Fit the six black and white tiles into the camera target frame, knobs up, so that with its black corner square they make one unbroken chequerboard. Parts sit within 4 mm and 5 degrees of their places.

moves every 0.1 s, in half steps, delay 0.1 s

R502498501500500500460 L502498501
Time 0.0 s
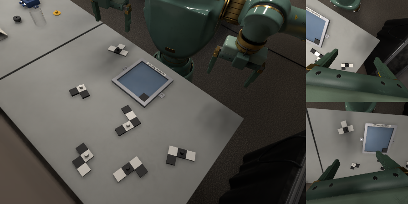C557 R469611403500600501591500459110e427572459 L565614350500600500592501460110e628582378

R496500507500510500460
R491500516500526500460
R485500527500544500463 L499500502
R480500535500558500500
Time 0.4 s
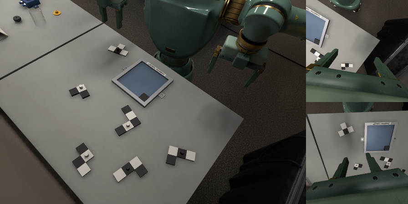C557 R466611408500600501579500438033e425573462 L565614350500600501592501460110e628582378

R476500540500566500500
R476500540500568500500
R481502534500560500500
R486500525500544500500
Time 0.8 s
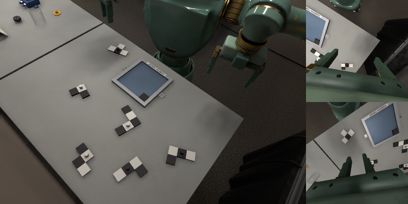C557 R462612415500600500542500409033e420575470 L565614350500600501592501460110e628582378

R491500516502526501500
hold
hold
R502502501
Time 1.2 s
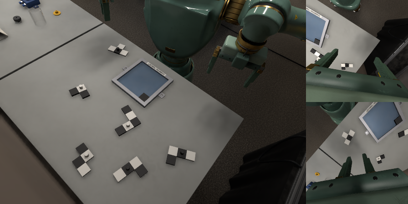C557 R461612417500600501536501407033e419576471 L565614350500600501592501460110e628582378

R504524511500494500500
R506554521500490500500
R510586528500484500500
R515608534500480500500
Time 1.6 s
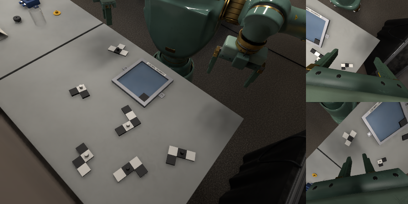C557 R463623420499600501542501409033e416582472 L565614350500600501592501460110e628582378

R517616539500478500500
R517614539498478499500
R515596532500480497500
R511578523501484498500
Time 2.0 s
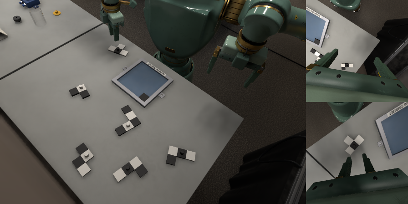C557 R466647428500600500556500417033e411595474 L565614350500600501592501460110e628582378

R507554517500490500500
R504534511500494500500
R502516507500496500500
hold
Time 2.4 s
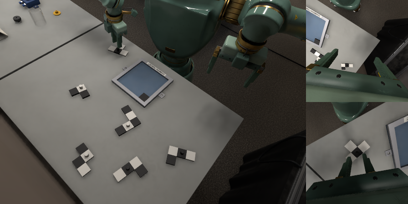C557 R467656430500600501561501421033e411599474 L565614350500600501592501460110e628582378

R502498501
hold
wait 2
R502518501
R503536500500500500494
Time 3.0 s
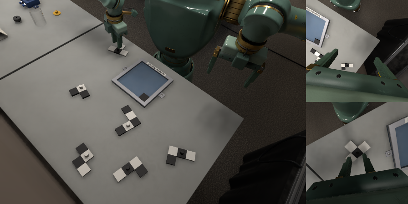C557 R467659430500600501561501421033e411600474 L565614350500600501592501460110e628582378

R503534500
R502522501500500500489
R502512501
R500506500
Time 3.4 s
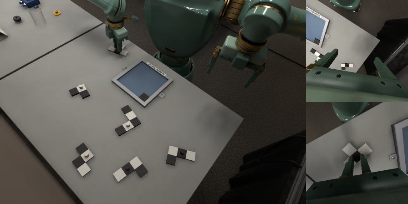C557 R467663430500600501561501421020e410602472 L565614350500600501592501460110e628582378

hold
hold
R502498501498500499479
hold
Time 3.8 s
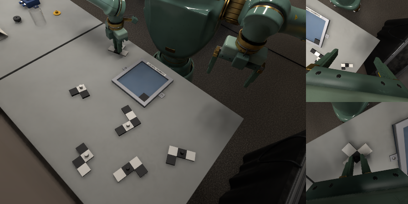C557 R468663430500600500561500421012e410603473 L565614350500600501592501460110e628582378

R499500502
hold
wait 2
R502496501
R502478501
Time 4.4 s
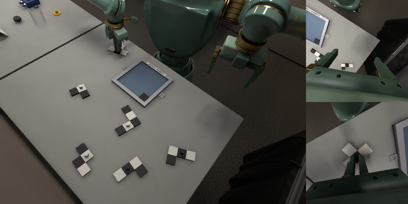C557 R467663430500600501561500421012e410603473 L565614350500600501592501460110e628582378

R502460501
R502448501
R500446503
R499464502
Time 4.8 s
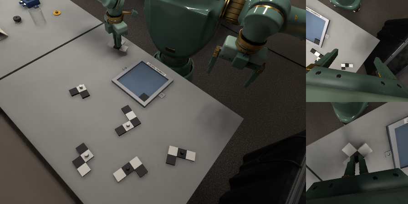C557 R467653430500600500561500421012e411598474 L565614350500600501592501460110e628582378

R500488500
hold
hold
R507496495499518502500
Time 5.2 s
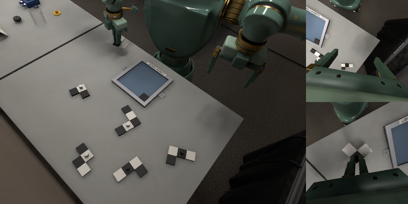C557 R467652430500600500560500420012e411597474 L565614350500600501592501460110e628582378

R515492489499536502500
R523492483500554500500
R530492478501566498500
R533492478500572500500
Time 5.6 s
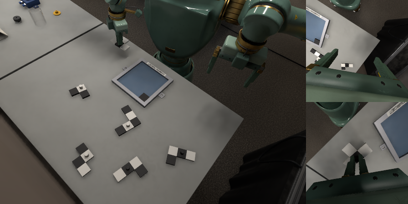C557 R473650426500600501520501402012e413597467 L565614350500600501592500460110e628582378

R531494480500574500500
R530494478498574499500
R531494477498574499500e520498462
R533496478499572502500e524498457
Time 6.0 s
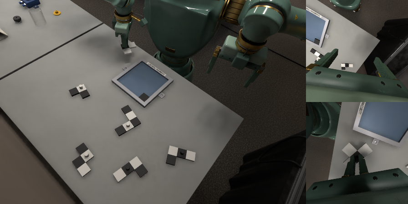C557 R479649421500600501472501404012e417598458 L565614350500600501592500460110e628582378

R533498478499572502500
R531498477498574499500
R531498477498574499500
R531500477500574500500
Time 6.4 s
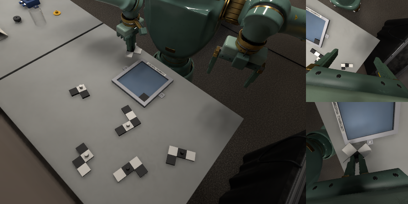C557 R486649416500600500426500433012e422600449 L565614350500600501592500460110e628582378

R531500477500574500500
R531500477498572499500
R533502478498574499500
R533502478500574500500
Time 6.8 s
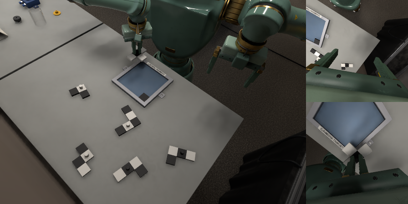C557 R493649410501600500401501483012e428603441 L565614350500600501592500460110e628582378

R532502475499574502500
R531502477499574502500
R531504477500574500500
R531506477498574499500
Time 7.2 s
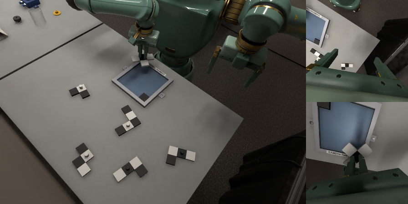C557 R500650404500600500408500538012e435606434 L565614350500600501592500460110e628582378

R531506480498572499500e531530474
R533508478498572499500
R531508477500572500500
R526508480499562502500
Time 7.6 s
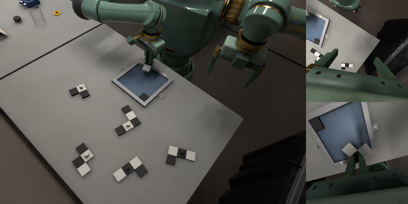C557 R506652398500600500441500581012e441612428 L565614350500600501592500460110e628582378

R522508484499550502500
R516516490498534499500
R510524495498522499500
R503524497500510500500
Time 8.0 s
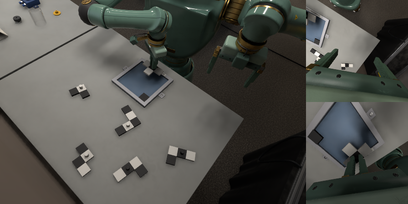C557 R510656395500600499466501594012e445616426 L565614350500600501592501460110e628582378

R500520500
hold
R502502501
hold
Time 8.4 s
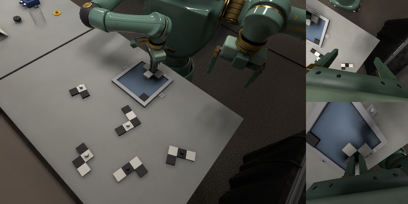C557 R510658395500600499467501594012e445618426 L565614350500600501592501460110e628582378

hold
R496504502500502500500
R495508503
R496510502
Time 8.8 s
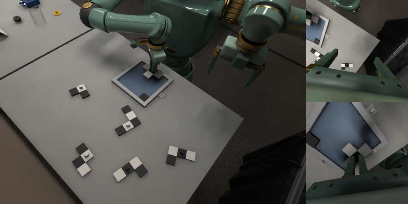C557 R509660395500600499468501595012e445619426 L565614350500600501592501460110e628582378

R499510502
R503510503
R503510505
hold
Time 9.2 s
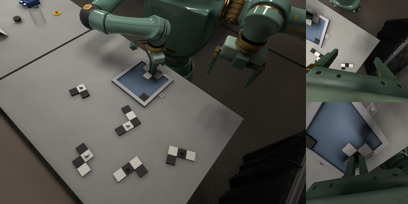C557 R509662396500600499468501595012e445621427 L565614350500600501592501460110e628582378

hold
hold
R500502500500500500515
R500502500500500500513
hold
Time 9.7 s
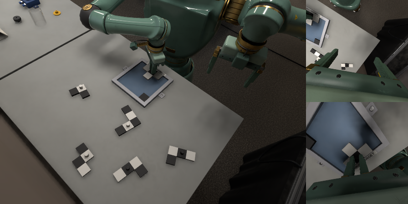C557 R509662396500600499468500595025e445621427 L565614350500600501592501460110e628582378

hold
R502484501
R502460501
R487454497500502500508
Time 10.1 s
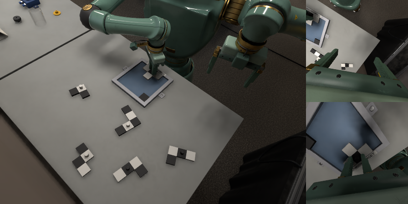C557 R509658396500600499468501595025e445618426 L565614350500600501592501460110e628582378

R462466488500508500500
R430476473500514500500
R400478463500522500500
R382480455500526500500
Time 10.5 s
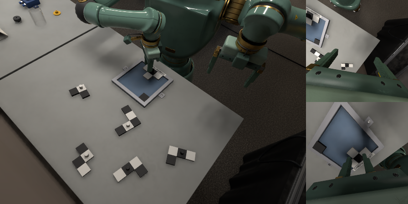C557 R495652390500600499478501598033e437613432 L565614350500600501592501460110e628582378

R375486454500526500500
R374492453499526502500e459492538
R371498453499526502500e468496533
R369504455500526503500
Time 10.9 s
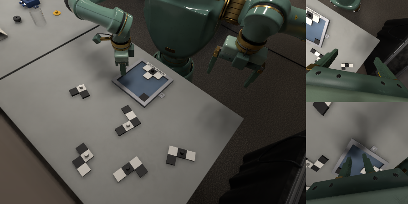C557 R467650380500600500497500600033e428611440 L565614350500600501592501460110e628582378

R370510458500526503500
R384516462499524502500
R404516467499520502500
R432514475499516502500
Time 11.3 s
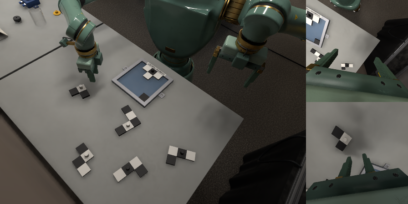C557 R444653373500600500513500599033e426610443 L565614350500600501592501460110e628582378

R456512483499510502500
R474510490499506502500
hold
hold
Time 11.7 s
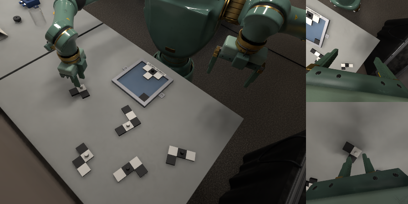C557 R435655370500600500520500598033e426611442 L565614350500600501592501460110e628582378

R502500501
hold
hold
hold
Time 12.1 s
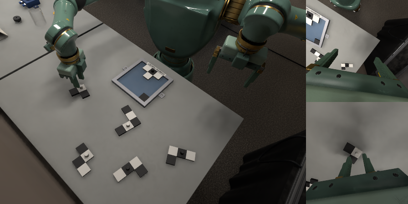C557 R435656370500600499520501598033e426611442 L565614350500600501592501460110e628582378

hold
R500496503
hold
R502498501
hold
R500502500
R500518500
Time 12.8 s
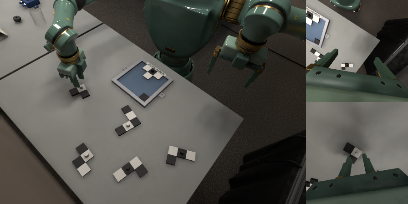C557 R435655370500600499520501598033e426611442 L565614350500600501592501460110e628582378

R500534500500500500494
R497532500
R497524500500500500488
R500514500
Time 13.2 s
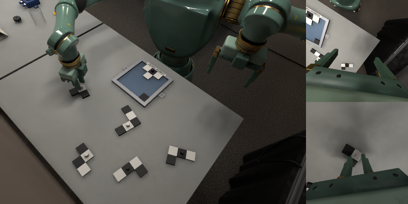C557 R435662370500600500520500598021e426615442 L565614350500600501592501460110e628582378

R502508501
hold
hold
hold
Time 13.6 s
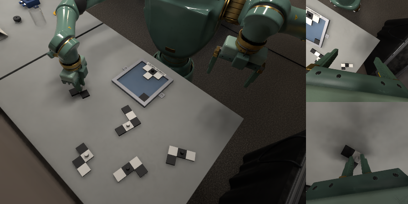C557 R435663370500600500520500598021e426615442 L565614350500600501592501460110e628582378

R502498501500500500479
hold
R500500500
hold
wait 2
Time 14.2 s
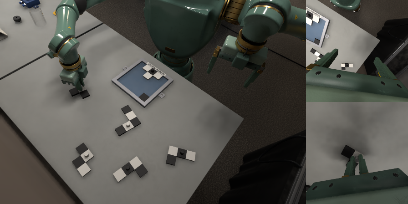C557 R435663370500600500520500598012e426615442 L565614350500600501592501460110e628582378

R502488501
R501470498
R501454498
R502444501
R502454504
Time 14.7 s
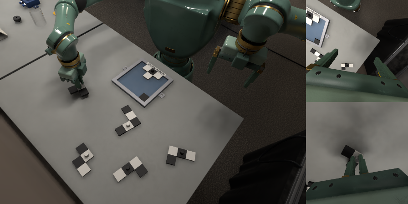C557 R435655369500600500520501598012e427610441 L565614350500600501592501460110e628582378

R500476503
R499494502
hold
hold
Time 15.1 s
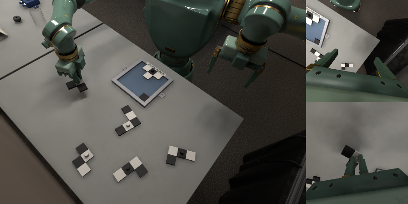C557 R435652370500600500520500598012e427608441 L565614350500600501592501460110e628582378

R521494513499482502500
R541488526499462502500
R560482534500444500500
R574482541501432498500
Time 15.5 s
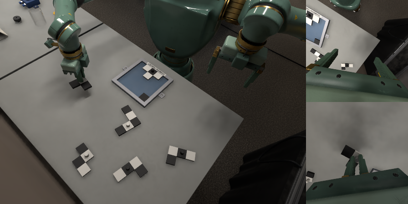C557 R443650374499600499495501600012e425607444 L565614350500600501592501460110e628582378

R581486544503426500500
R584492547503424500500
R583494548501422498500e500500500
R580496546501424498500
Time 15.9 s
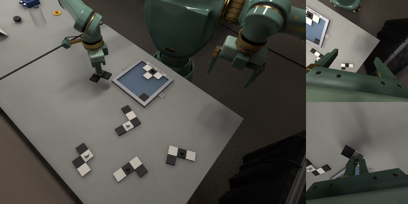C557 R461648383499600499442500581012e424606445 L565614350500600501592501460110e628582378

R581502547501424498500
R583506548501424498500
R584510547501422498500
R579512543501424498500
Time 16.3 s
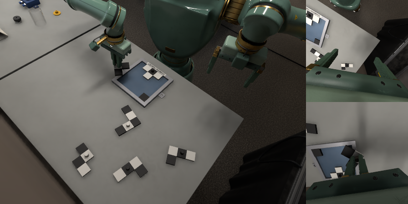C557 R477649392500600499410500544012e426605443 L565614350500600501592501460110e628582378

R569512537501436498500
R554512529500450500500
R537520522500464500500
R524528515501476498500
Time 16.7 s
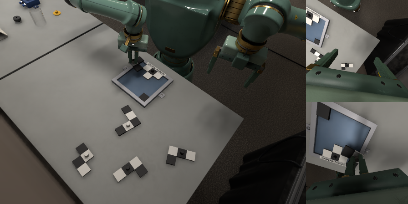C557 R491652400500600499400500501012e430606438 L565614350500600501592501460110e628582378

R512530508501488498500
R502524501
R500512500
R500502500
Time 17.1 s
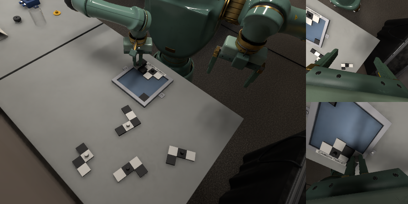C557 R493658401500600501400500493012e430609438 L565614350500600501592501460110e628582378

hold
hold
R499502502
R498506499
R500510500
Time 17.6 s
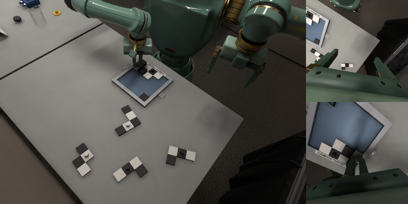C557 R493659401500600500400500493012e430609438 L565614350500600501592501460110e628582378

R502512501
R500512503
R500512506
hold
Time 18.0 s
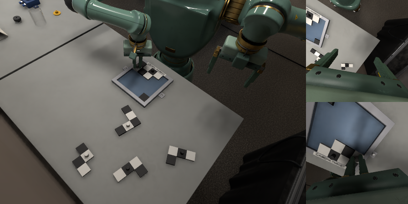C557 R493662401500600500400500493012e430611438 L565614350500600501592501460110e628582378

R500502503500500500500
hold
hold
R499500504500500500514
hold
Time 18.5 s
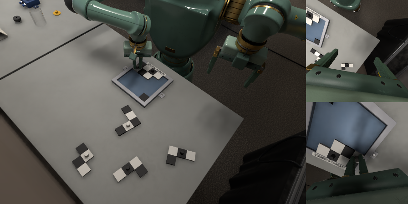C557 R493662401501600500400501493026e430611438 L565614350500600501592501460110e628582378

hold
R500500500
R501486498
R500462500
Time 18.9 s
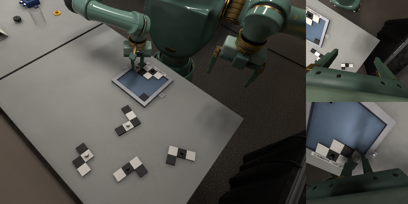C557 R493661401501600500400501493026e430610438 L565614350500600501592501460110e628582378

R502452489499500502507
R502464467497502500500
R504478435493504499500
R507480405490506499500
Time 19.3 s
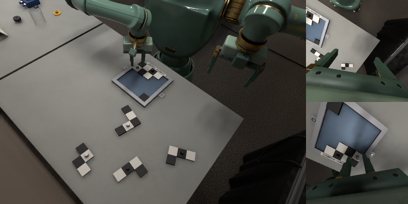C557 R493653390501600496400500495033e433605436 L565614350500600501592500460110e628582378

R510480389487508499500
R511484384484508500500
R511490384484508500500
R509494383484508500500e564506460
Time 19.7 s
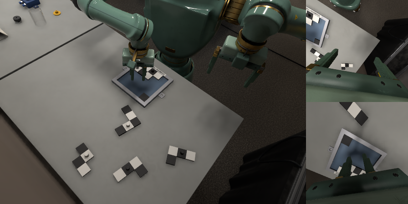C557 R495650365501599487400501501033e444603427 L565614350500600500592500460110e628582378

R511502382483508501500e572512460
R512512383483508501500e581514462
R510516394485508502500e584516468
R508516412487506502500
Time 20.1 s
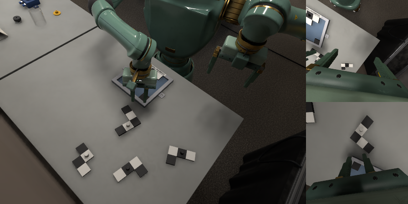C557 R497653342499598478400500507033e462605419 L565614350500600500592500460110e628582378

R506514433489504501500
R504510456492504501500
R503506476
R504502490
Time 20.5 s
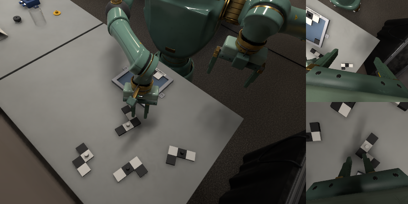C557 R498655334498597475400500509033e474607416 L565614350500600501592501460110e628582378

R501500498497500500500
hold
hold
hold
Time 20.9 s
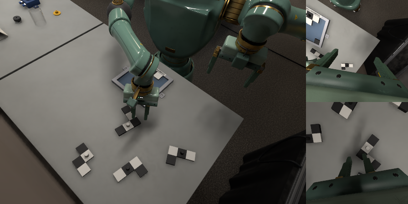C557 R498655333498597474400500509033e474607416 L565614350500600501592501460110e628582378

B501501499
B502504498
B504508495
B507512492
B509516490
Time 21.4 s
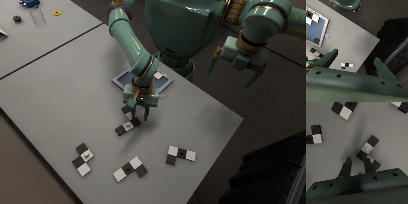C557 R498655331498596474401500510033e475607414 L565614347500600500591501459110e628582374

B511519488
B513523485
B515526483
R501500498 B517529481
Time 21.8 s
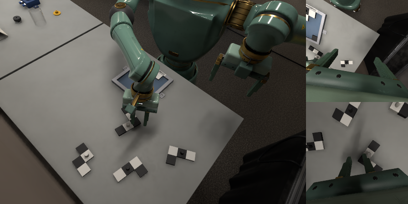C557 R497655326497596474401500514033e478607408 L565614339500600500590500456110e629582362

B519531480
B520533479
B520535478
B520535477
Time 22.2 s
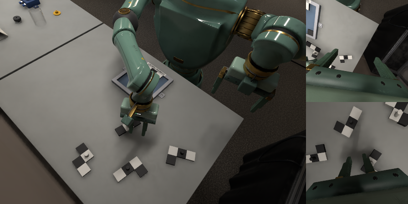C557 R496655314495597474402500521033e482607399 L565614323500600501586501449110e630582344

B521536477
B521536477
B521535477
B520534478
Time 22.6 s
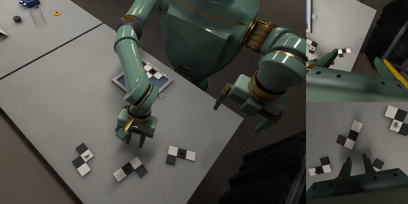C557 R494655305493597475404500527033e486607390 L563614310500600501583501444110e630582324

B519532479
B517529481
B516528483
B514525485
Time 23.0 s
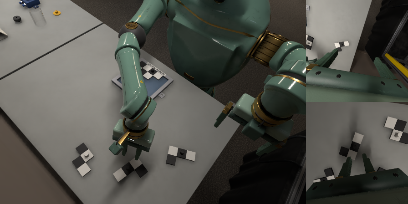C557 R491655296492597475406500533033e489607381 L561614296500600501579501439110e628582307

B512521486
B510517488
B508514491
B506510494
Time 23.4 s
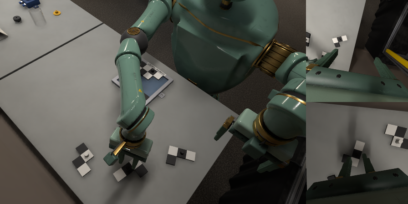C557 R489655291491597476407500536033e490607376 L559614288500600501577501436110e627582297

B503506497
hold
hold
hold
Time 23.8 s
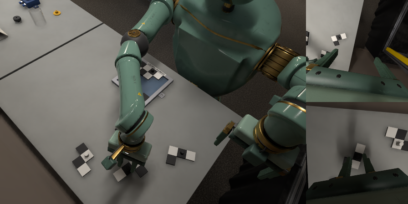C557 R489655289490596476407500537033e490607375 L559614286500600501576501435110e626582295

hold
R502518501
R505534504500500500494
R503536503
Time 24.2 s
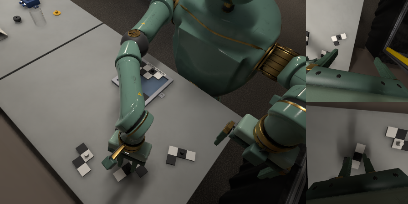C557 R489659289490597476407500537031e490609375 L559614286500600501576501435110e626582295

R502526501500498500489
R500514500
hold
R500500500
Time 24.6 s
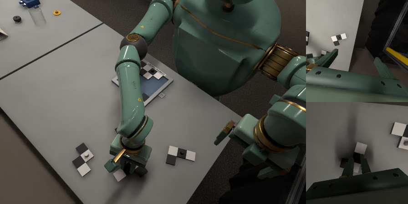C557 R489663289491597476407500536020e490612375 L559614286500600501576501435110e626582295

R500500500500500500480
hold
hold
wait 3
R500496503
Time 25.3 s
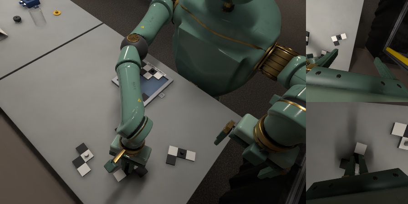C557 R489663289491597476407500536012e490612375 L559614286500600501576501435110e626582295

R500480503
R502460501
R503448503
R503446503
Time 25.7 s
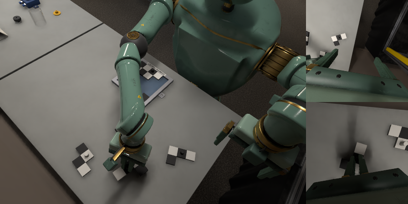C557 R490656290491597476407500536012e490608375 L559614286500600501576501435110e626582295

R502464501
hold
hold
hold
R499492528500484500500
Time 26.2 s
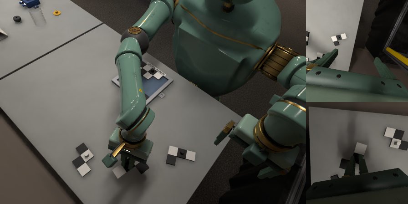C557 R490652290491597476407500536012e490605375 L559614286500600501576501435110e626582295

R500488558500466500500
R497486591498446499500
R499488611501434498500
R501490620501428498500
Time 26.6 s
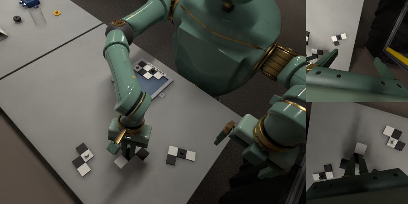C557 R490649304498596473400500507012e468605391 L559614286500600501576501435110e626582295

R504492620504426498500
R501496620504426498500
R499498619503426500500e446508589
R501502620503426500500
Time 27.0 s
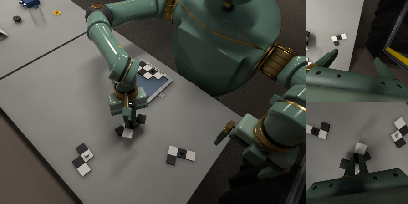C557 R490648330512596476411499454012e454606411 L559614286500600501576501435110e627582295

R502504622504426498500
R501508620504426498500
R500512615503428500500
R501514602501438498500
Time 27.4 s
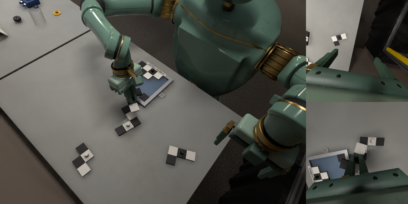C557 R490650355522597486448499415012e447606430 L559614286500600501576501435110e627582295

R500514585501450498500
R498522562503464500500
R498530541503476500500
R499530523
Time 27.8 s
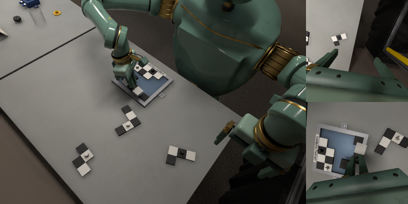C557 R490654371525597495478500402012e445608440 L559614286500600501576501435110e627582295

R501522508
R500510503
hold
R500500500
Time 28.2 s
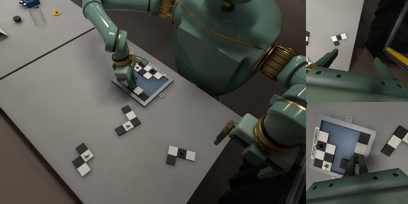C557 R489658373526597496481501402012e445609441 L559614286500600501576501435110e627582295

hold
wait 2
R502500504
R503504505
R502508504
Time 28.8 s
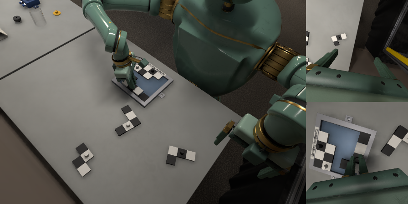C557 R490659373526597496481501402012e445610441 L559614286500600501576501435110e627582295

R500510500
R500510497
R501510496
R500506497
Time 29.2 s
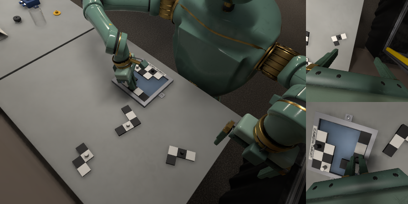C557 R490661373526597496481501402012e445611441 L559614286500600501576501435110e627582295

hold
hold
R500502500500500500514
hold
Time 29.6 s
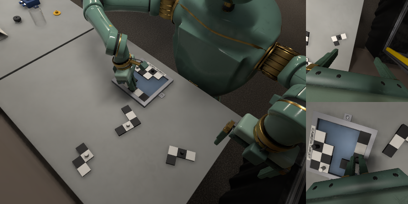C557 R490661373526597496481501402023e445611441 L559614286500600501576501435110e627582295

hold
R502498501
R502494501
R503472500
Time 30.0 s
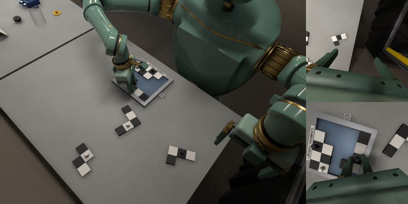C557 R490661373526597496481501402026e445611440 L559614286500600501576501435110e627582295

R501454496500502500507
R491458476500514500500
R480474453500530500500
R467482426500548500500
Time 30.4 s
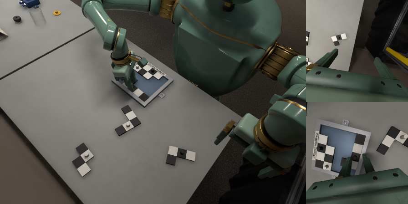C557 R488653367525597493470501405033e446607437 L559614286500600501576501435110e627582295

R457482406500562500500
R453482395499568502500
R452484394499570502500
R451488396499570502500
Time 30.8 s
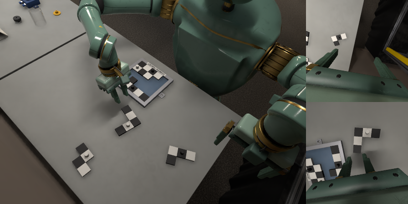C557 R476650343518597482424502435033e448606424 L559614286500600501576500435110e627582295

R449494397497570503500
R449500397497570503500
R449506397497572503500
R448512396497572503500
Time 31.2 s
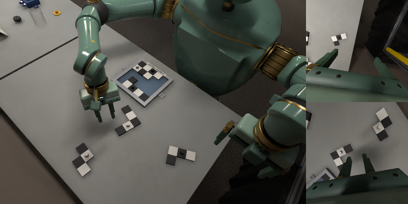C557 R465650320506597475402501482033e455606408 L559614286500600501576500435110e627582295

R451516398497568503500
R459516411497558503500
R466514430497548503500
R476512452497534503500
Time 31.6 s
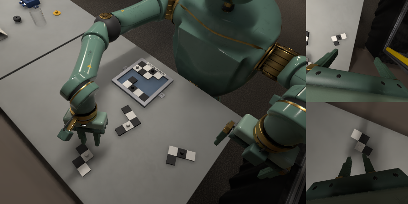C557 R457654302495597475402501522033e470607389 L559614286500600501576500435110e626582295

R485510471499522502500
R492504485
hold
hold
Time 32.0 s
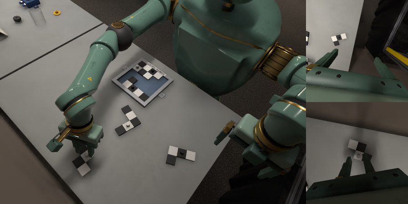C557 R455655299494597475404501528033e477607383 L559614286500600501576501435110e626582295

hold
R497518500
R494536500499500502494
R496536502
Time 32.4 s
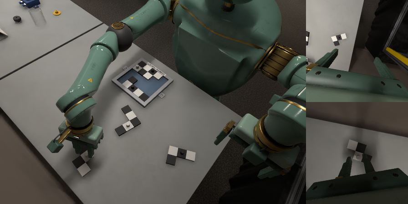C557 R455659299493596475404500528027e477609383 L559614286500600501576501435110e627582295

R500524503500502500493
R502514501
R502508501
hold
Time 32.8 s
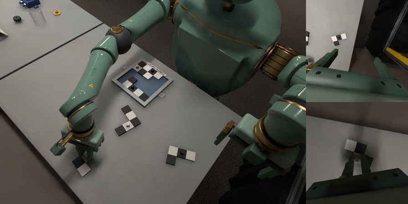C557 R455663299493597475404500529020e476611384 L559614286500600501576501435110e627582295

hold
hold
R502498501500500500479
hold
hold
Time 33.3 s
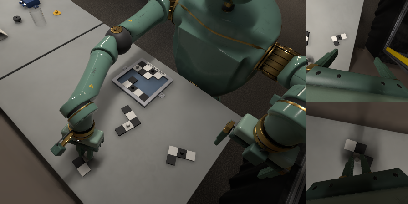C557 R455663300493597475404500529012e476611384 L559614286500600501576501435110e627582295

R502500501
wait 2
R502488501
R500470503
R499454502
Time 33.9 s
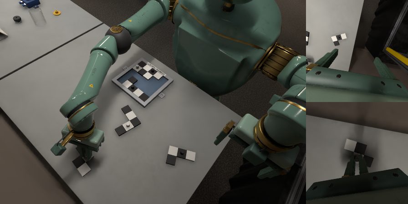C557 R455660300493597475404500529012e476610384 L559614286500600501576501435110e626582295

R499444502
R500454503
R500476503
hold
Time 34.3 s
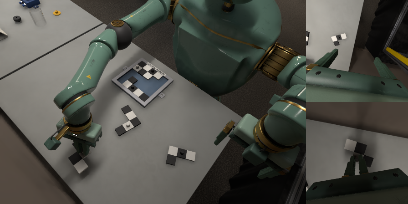C557 R454652300493597475404500529012e477605384 L559614286500600501576501435110e627582295

hold
hold
R518494521500512500500
R537490546500524500500
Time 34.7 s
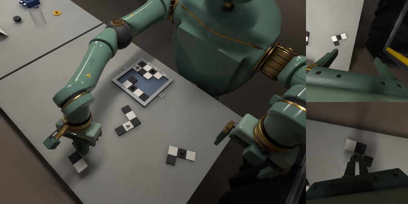C557 R457651302491596475406500535012e474605386 L559614286500600501576501435110e627582295

R550488573500536500500
R564488588501544498500e438498571
R572490597501548498500e451500558
R573494599501552498500
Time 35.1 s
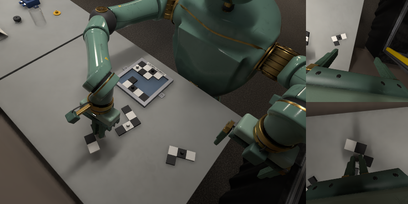C557 R469649318484596478419500559012e460604401 L559614286500600501576501435110e627582295

R575494600501554498500
R576496601503554497500
R576500601504552498500
R579502601503552500500
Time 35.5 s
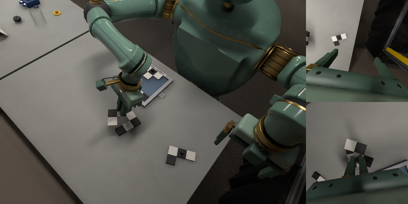C557 R485649339477596485448501586012e456603407 L559614286500600501576501435110e626582295

R580504602501554498500
R578506603501554498500
R578508603503554500500e512488484
R579510601503554500500e515490476
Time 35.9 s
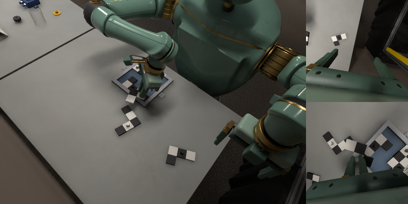C557 R501650361474596495486502599012e457602406 L559614286500600501576501435110e626582295

R570508590501546498500e517500475
R556510573503538497500e517508475
R540518551503528497500
R528530535501518498500
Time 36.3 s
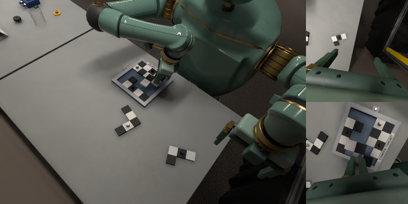C557 R513653376474597503514501599012e460604401 L559614286500600501576501435110e626582295

R515530519500510500500e506518490
R508524507e504502495
R503512503
hold
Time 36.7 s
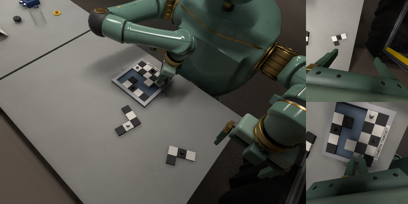C557 R515658379474596504519501598012e461606399 L559614286500600501576501435110e626582295

hold
R499502502
R499506502
R499510502
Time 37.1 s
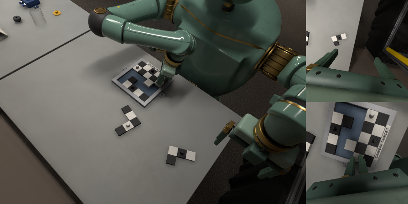C557 R515659379474597504519501598012e461607400 L559614286500600501576501435110e627582295

R500510503
R503510503
R505510504
R503506503
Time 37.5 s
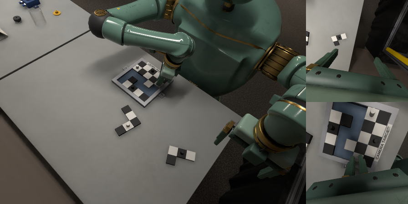C557 R515661379474596504519501598012e461608399 L559614286500600501576501435110e627582295

hold
hold
R502504501501500498515
R502504501501500498513
R499500502500500500500
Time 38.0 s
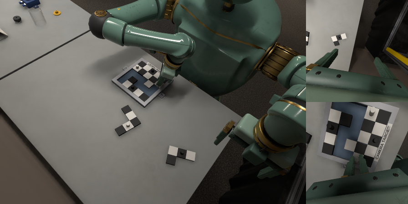C557 R515662379475597505519500598025e461609399 L559614286500600501576501435110e627582295

hold
R502484501
R503462500
R508454485500502497508
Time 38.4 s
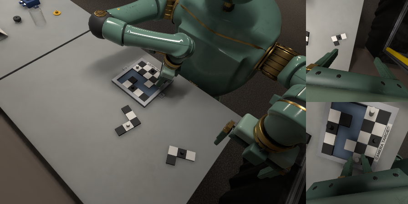C557 R515658379474597504519501598025e461606399 L559614286500600501576501435110e627582295

R512466462498504493500
R519476429498508487500
R530478396496512480500
R536480377494516476500
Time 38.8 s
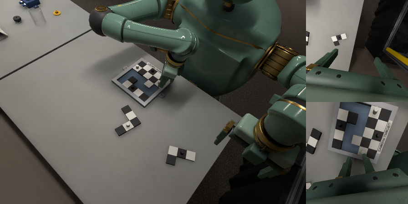C557 R520652365484599504525500597033e464605395 L559614286500600501576500435110e626582295

R534484373491516474500
R533488372490516475500
R533496375489516477500
R534504370487516475500
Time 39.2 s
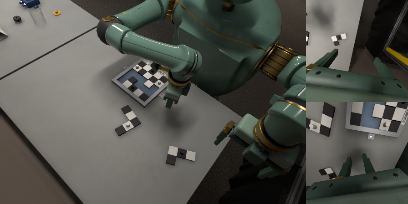C557 R526649337502600500536499593033e473608386 L559614286500600501576500435110e626582295

R536512364487516475500
R534516376487514478500
R529520397487512481500
R521518425489510488500
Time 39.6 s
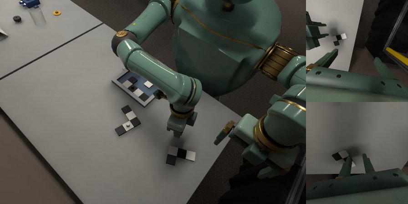C557 R533653311518598492546499589033e487614377 L559614286500600501576501435110e626582295

R515514449491506492500
R509508471494504495500
hold
R500500497
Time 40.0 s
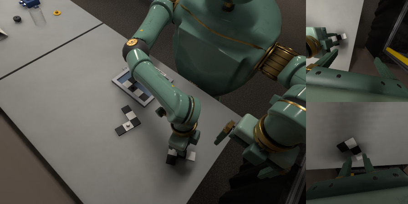C557 R535655304522597488548500588033e492616375 L559614286500600501576501435110e626582295

hold
hold
R502518504
R500536506500500500494
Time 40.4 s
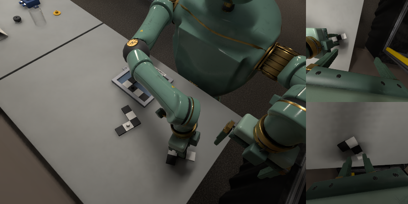C557 R535657304522597487548500587033e492617375 L559614286500600501576501435110e627582295

R499536504
R499526502500500500492
R502514501
R502506501
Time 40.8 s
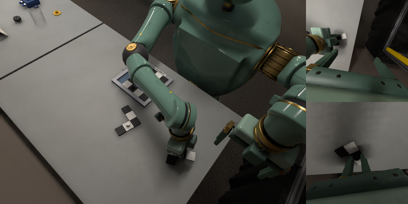C557 R535662304522597488548500587021e491621376 L559614286500600501576501435110e627582295

R502502501
hold
R502500501500500500479
hold
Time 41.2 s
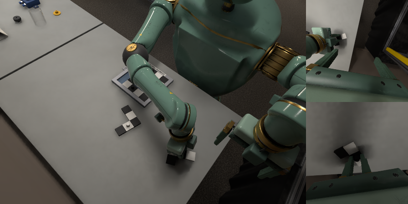C557 R535663304522597487548500587012e491621376 L559614286500600501576501435110e627582295

hold
R500500500
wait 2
R500498500
R502482501
R502462501
R502448501
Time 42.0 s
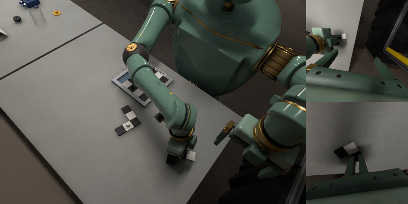C557 R535659304522597487548500587012e491619375 L559614286500600501576501435110e627582295

R500448503
R499466502
hold
hold
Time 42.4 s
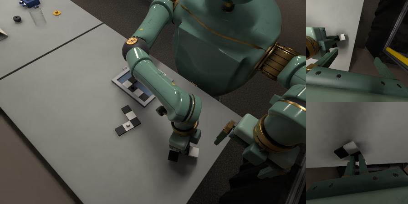C557 R535652304522597488548500587012e491614375 L559614286500600501576501435110e626582295

hold
R493494517500482500500e486506507
R484490534500462500500
R476490551500446500500
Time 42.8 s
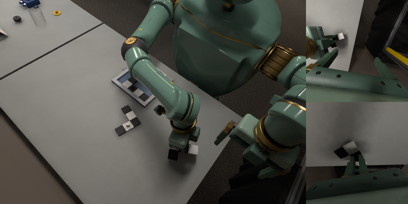C557 R533651307524597490536501593012e488615376 L559614286500600501576501435110e627582295

R472490563500432500500
R469490569500426500500
R468490570502424501500
R468492570502424501500
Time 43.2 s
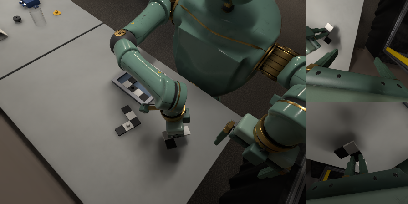C557 R527650321525597503484501599012e478611382 L559614286500600501576501435110e627582295

R468492570503424500500
R466494572503424500500
R465496570502424501500
R465496570502424501500
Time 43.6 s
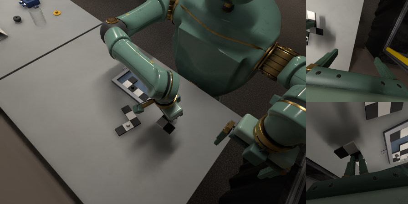C557 R520649338518597517428501570012e471605388 L559614286500600501576501435110e627582295

R465496570502426501500
R462500571500424500500
R460504566500424500500
R460504566502426501500e474478536
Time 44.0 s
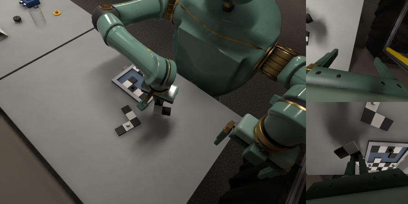C557 R513649352507597523404501527012e464598396 L559614286500600501576501435110e627582295

R463506566502426501500
R463508566502424501500
R463508563502426501500
R468508555502436501500
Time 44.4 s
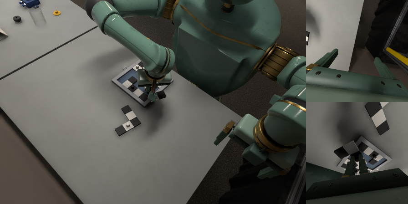C557 R505651366493597524404500472012e459593405 L559614286500600501576501435110e626582295

R476510543500450500500
R484518531500464500500
R487526521500476500500
R492526512
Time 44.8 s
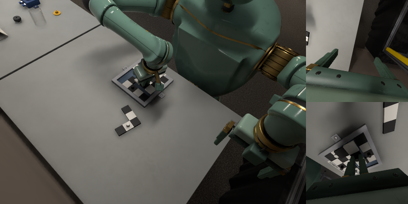C557 R501656374486597521417500444012e456593411 L559614286500600501576501435110e626582295

R499522504
R502512501500500500500
hold
hold
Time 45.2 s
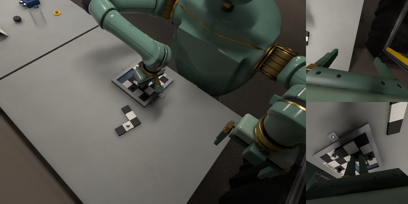C557 R501658374486597521417500444012e455594411 L559614286500600501576501435110e626582295

R500500500
R500504497
R501508498
R500510500
R500512500
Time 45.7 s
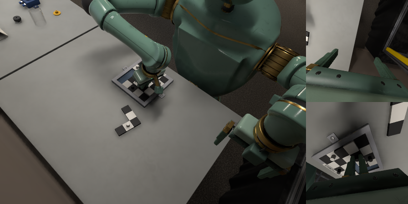C557 R501660374486597521417500444012e455595411 L559614286500600501576501435110e626582295

R500512500
hold
hold
R500500503500498500514
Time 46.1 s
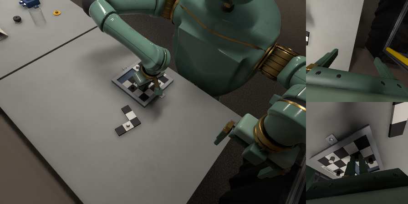C557 R501661373486597521417500444012e455596410 L559614286500600501576501435110e626582295

hold
hold
hold
R500496500
R501474498
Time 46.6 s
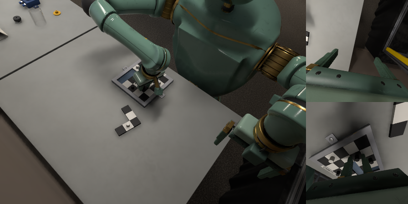C557 R500661374486597521418500443026e455596411 L559614286500600501576501435110e626582295

R501454496500502500507
R496456478497504497500
R487468451493508496500
R478476419488514492500
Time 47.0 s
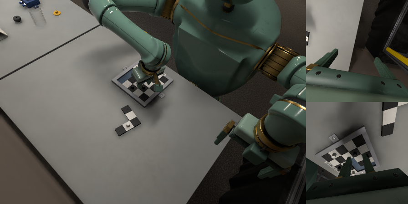C557 R499653368488598519416500446033e456592411 L559614286500600501576501435110e626582295

R472482393484518491500
R468496376481518491500
R465508373481518491500
R469518393483516493500
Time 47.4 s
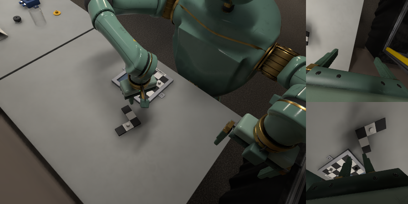C557 R492652343497600508409501458033e460594403 L559614286500600501576500435110e626582295

R476522421486512495500
R485518447489508498500
R492514467493506499500
R496506483494504500500
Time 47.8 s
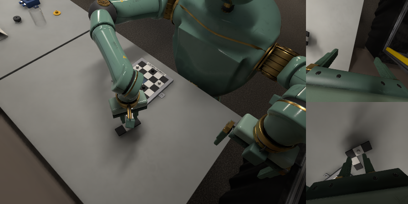C557 R488656329501600501406501465033e463599397 L559614286500600501576501435110e626582295

R500502494
R502500501
hold
R499502502
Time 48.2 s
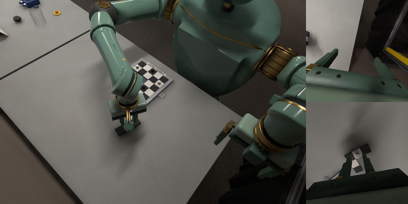C557 R488656329500600500406500465033e463599397 L559614286500600501576501435110e626582295

R499518502
R497532503500500500494
R499532504
R500524503500500500490
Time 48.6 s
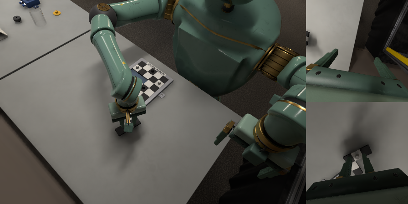C557 R487661329500600500406500465027e462602398 L559614286500600501576501435110e626582295

R502514501
R502506501
R502502501
hold
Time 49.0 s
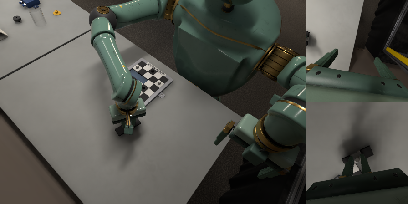C557 R488664330500600500406500465021e462603398 L559614286500600501576501435110e626582295

R502498501500500500479
R500498500
hold
hold
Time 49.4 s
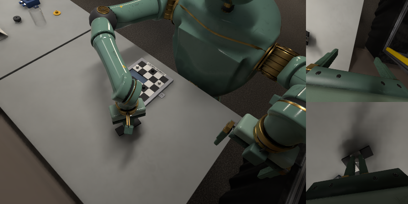C557 R488664329500600500406500465012e462603397 L559614286500600501576501435110e626582295

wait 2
R502496501
R500480503
R500460503
R500446503
R500446503
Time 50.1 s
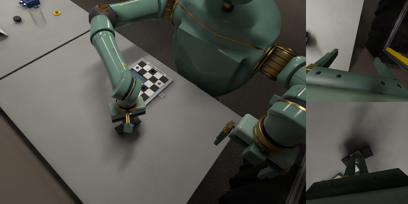C557 R487657330500600500406500465012e463599398 L559614286500600501576501435110e626582295

R502466501
R502488501
hold
hold
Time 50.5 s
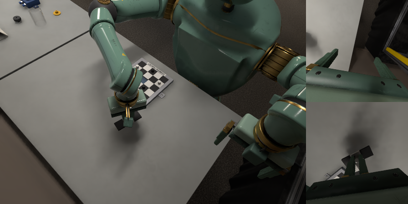C557 R488652330500600500406500465012e463597398 L559614286500600501576501435110e626582295

R503494521500482500500
R504488544500464500500e477496533
R506484566500446500500
R507484580501432498500
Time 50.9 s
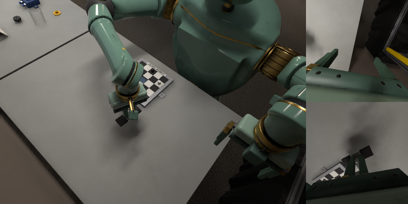C557 R488650338500600499418500443012e459595405 L559614286500600501576501435110e626582295

R510486586503426500500
R510490589503426500500
R510496589503426500500
R509500587503424500500
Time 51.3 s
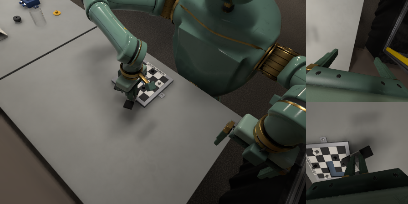C557 R490649360500600500467500406012e452592419 L559614286500600501576501435110e627582295

R509502587503426500500
R509506587501426498500
R506510587501424498500
R507512586503426500500
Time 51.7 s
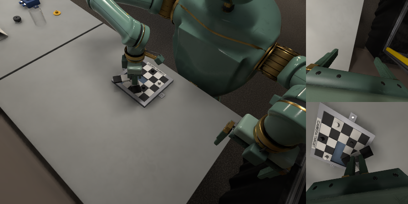C557 R491650376500600500515500401012e448592434 L559614286500600501576501435110e627582295

R508514573502438501500
R507516559502450501500
R506522542503464500500
R503528527503476500500
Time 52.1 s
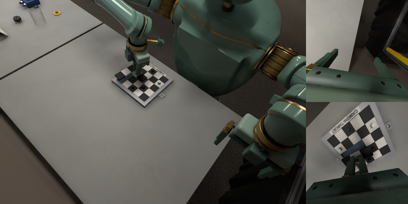C557 R492654389500600500551500414012e447593444 L559614286500600501576501435110e627582295

R502528513500488500500
R502522504
R502510501
R503502500
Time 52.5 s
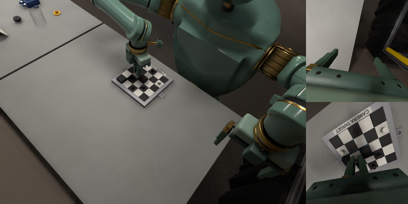C557 R492659390500600500556501417012e447596444 L559614286500600501576501435110e626582295

hold
hold
R500500503
R500504503
R500508503
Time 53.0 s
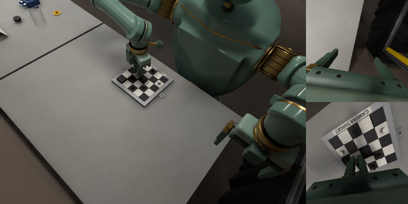C557 R493659390500600500556500417012e446596444 L559614286500600501576501435110e626582295

R500510503
R502510504
R502510504
R502508501
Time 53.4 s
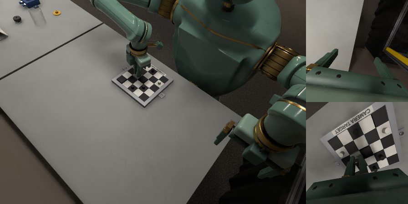C557 R493661391500600500556500417012e446597444 L559614286500600501576501435110e626582295

hold
hold
R500500500500500500514
hold
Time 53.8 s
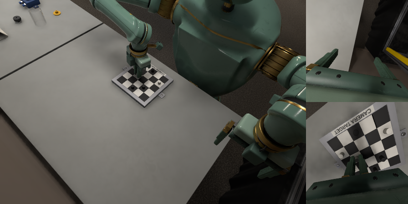C557 R493662391500600500556500417025e446597444 L559614286500600501576501435110e626582295

hold
hold
R502486501
R502462501
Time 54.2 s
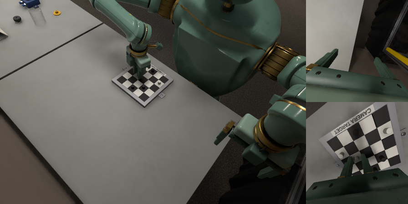C557 R493661391500600500556500417026e446597444 L559614286500600501576501435110e626582295

R502436501500500500524
R502414501
R502404501500500500540
R502406501500500500538
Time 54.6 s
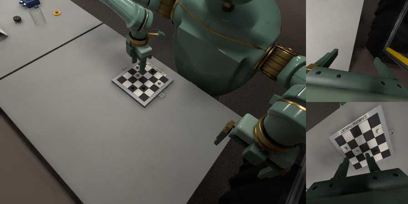C557 R493642391500600500556500417088e448589447 L559614286500600501576501435110e626582295

R502422501502500501531
R502444501
R500466500
R500486500
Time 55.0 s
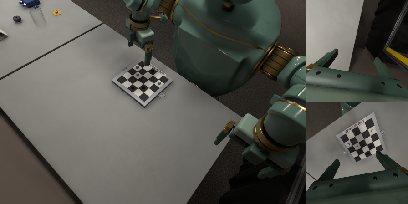C557 R493631391499600500556501417110e450583448 L559614286500600501576501435110e626582295

hold
hold
hold
hold
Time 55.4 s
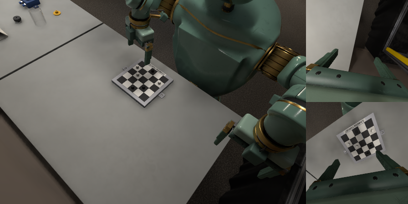C557 R493631391499600500556501417110e450582448 L559614286500600501576501435110e626582295

hold
hold
hold
hold
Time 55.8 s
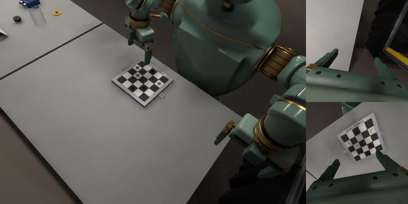C557 R493631391499600501556501417110e450582448 L559614286500600501576501435110e626582295

done
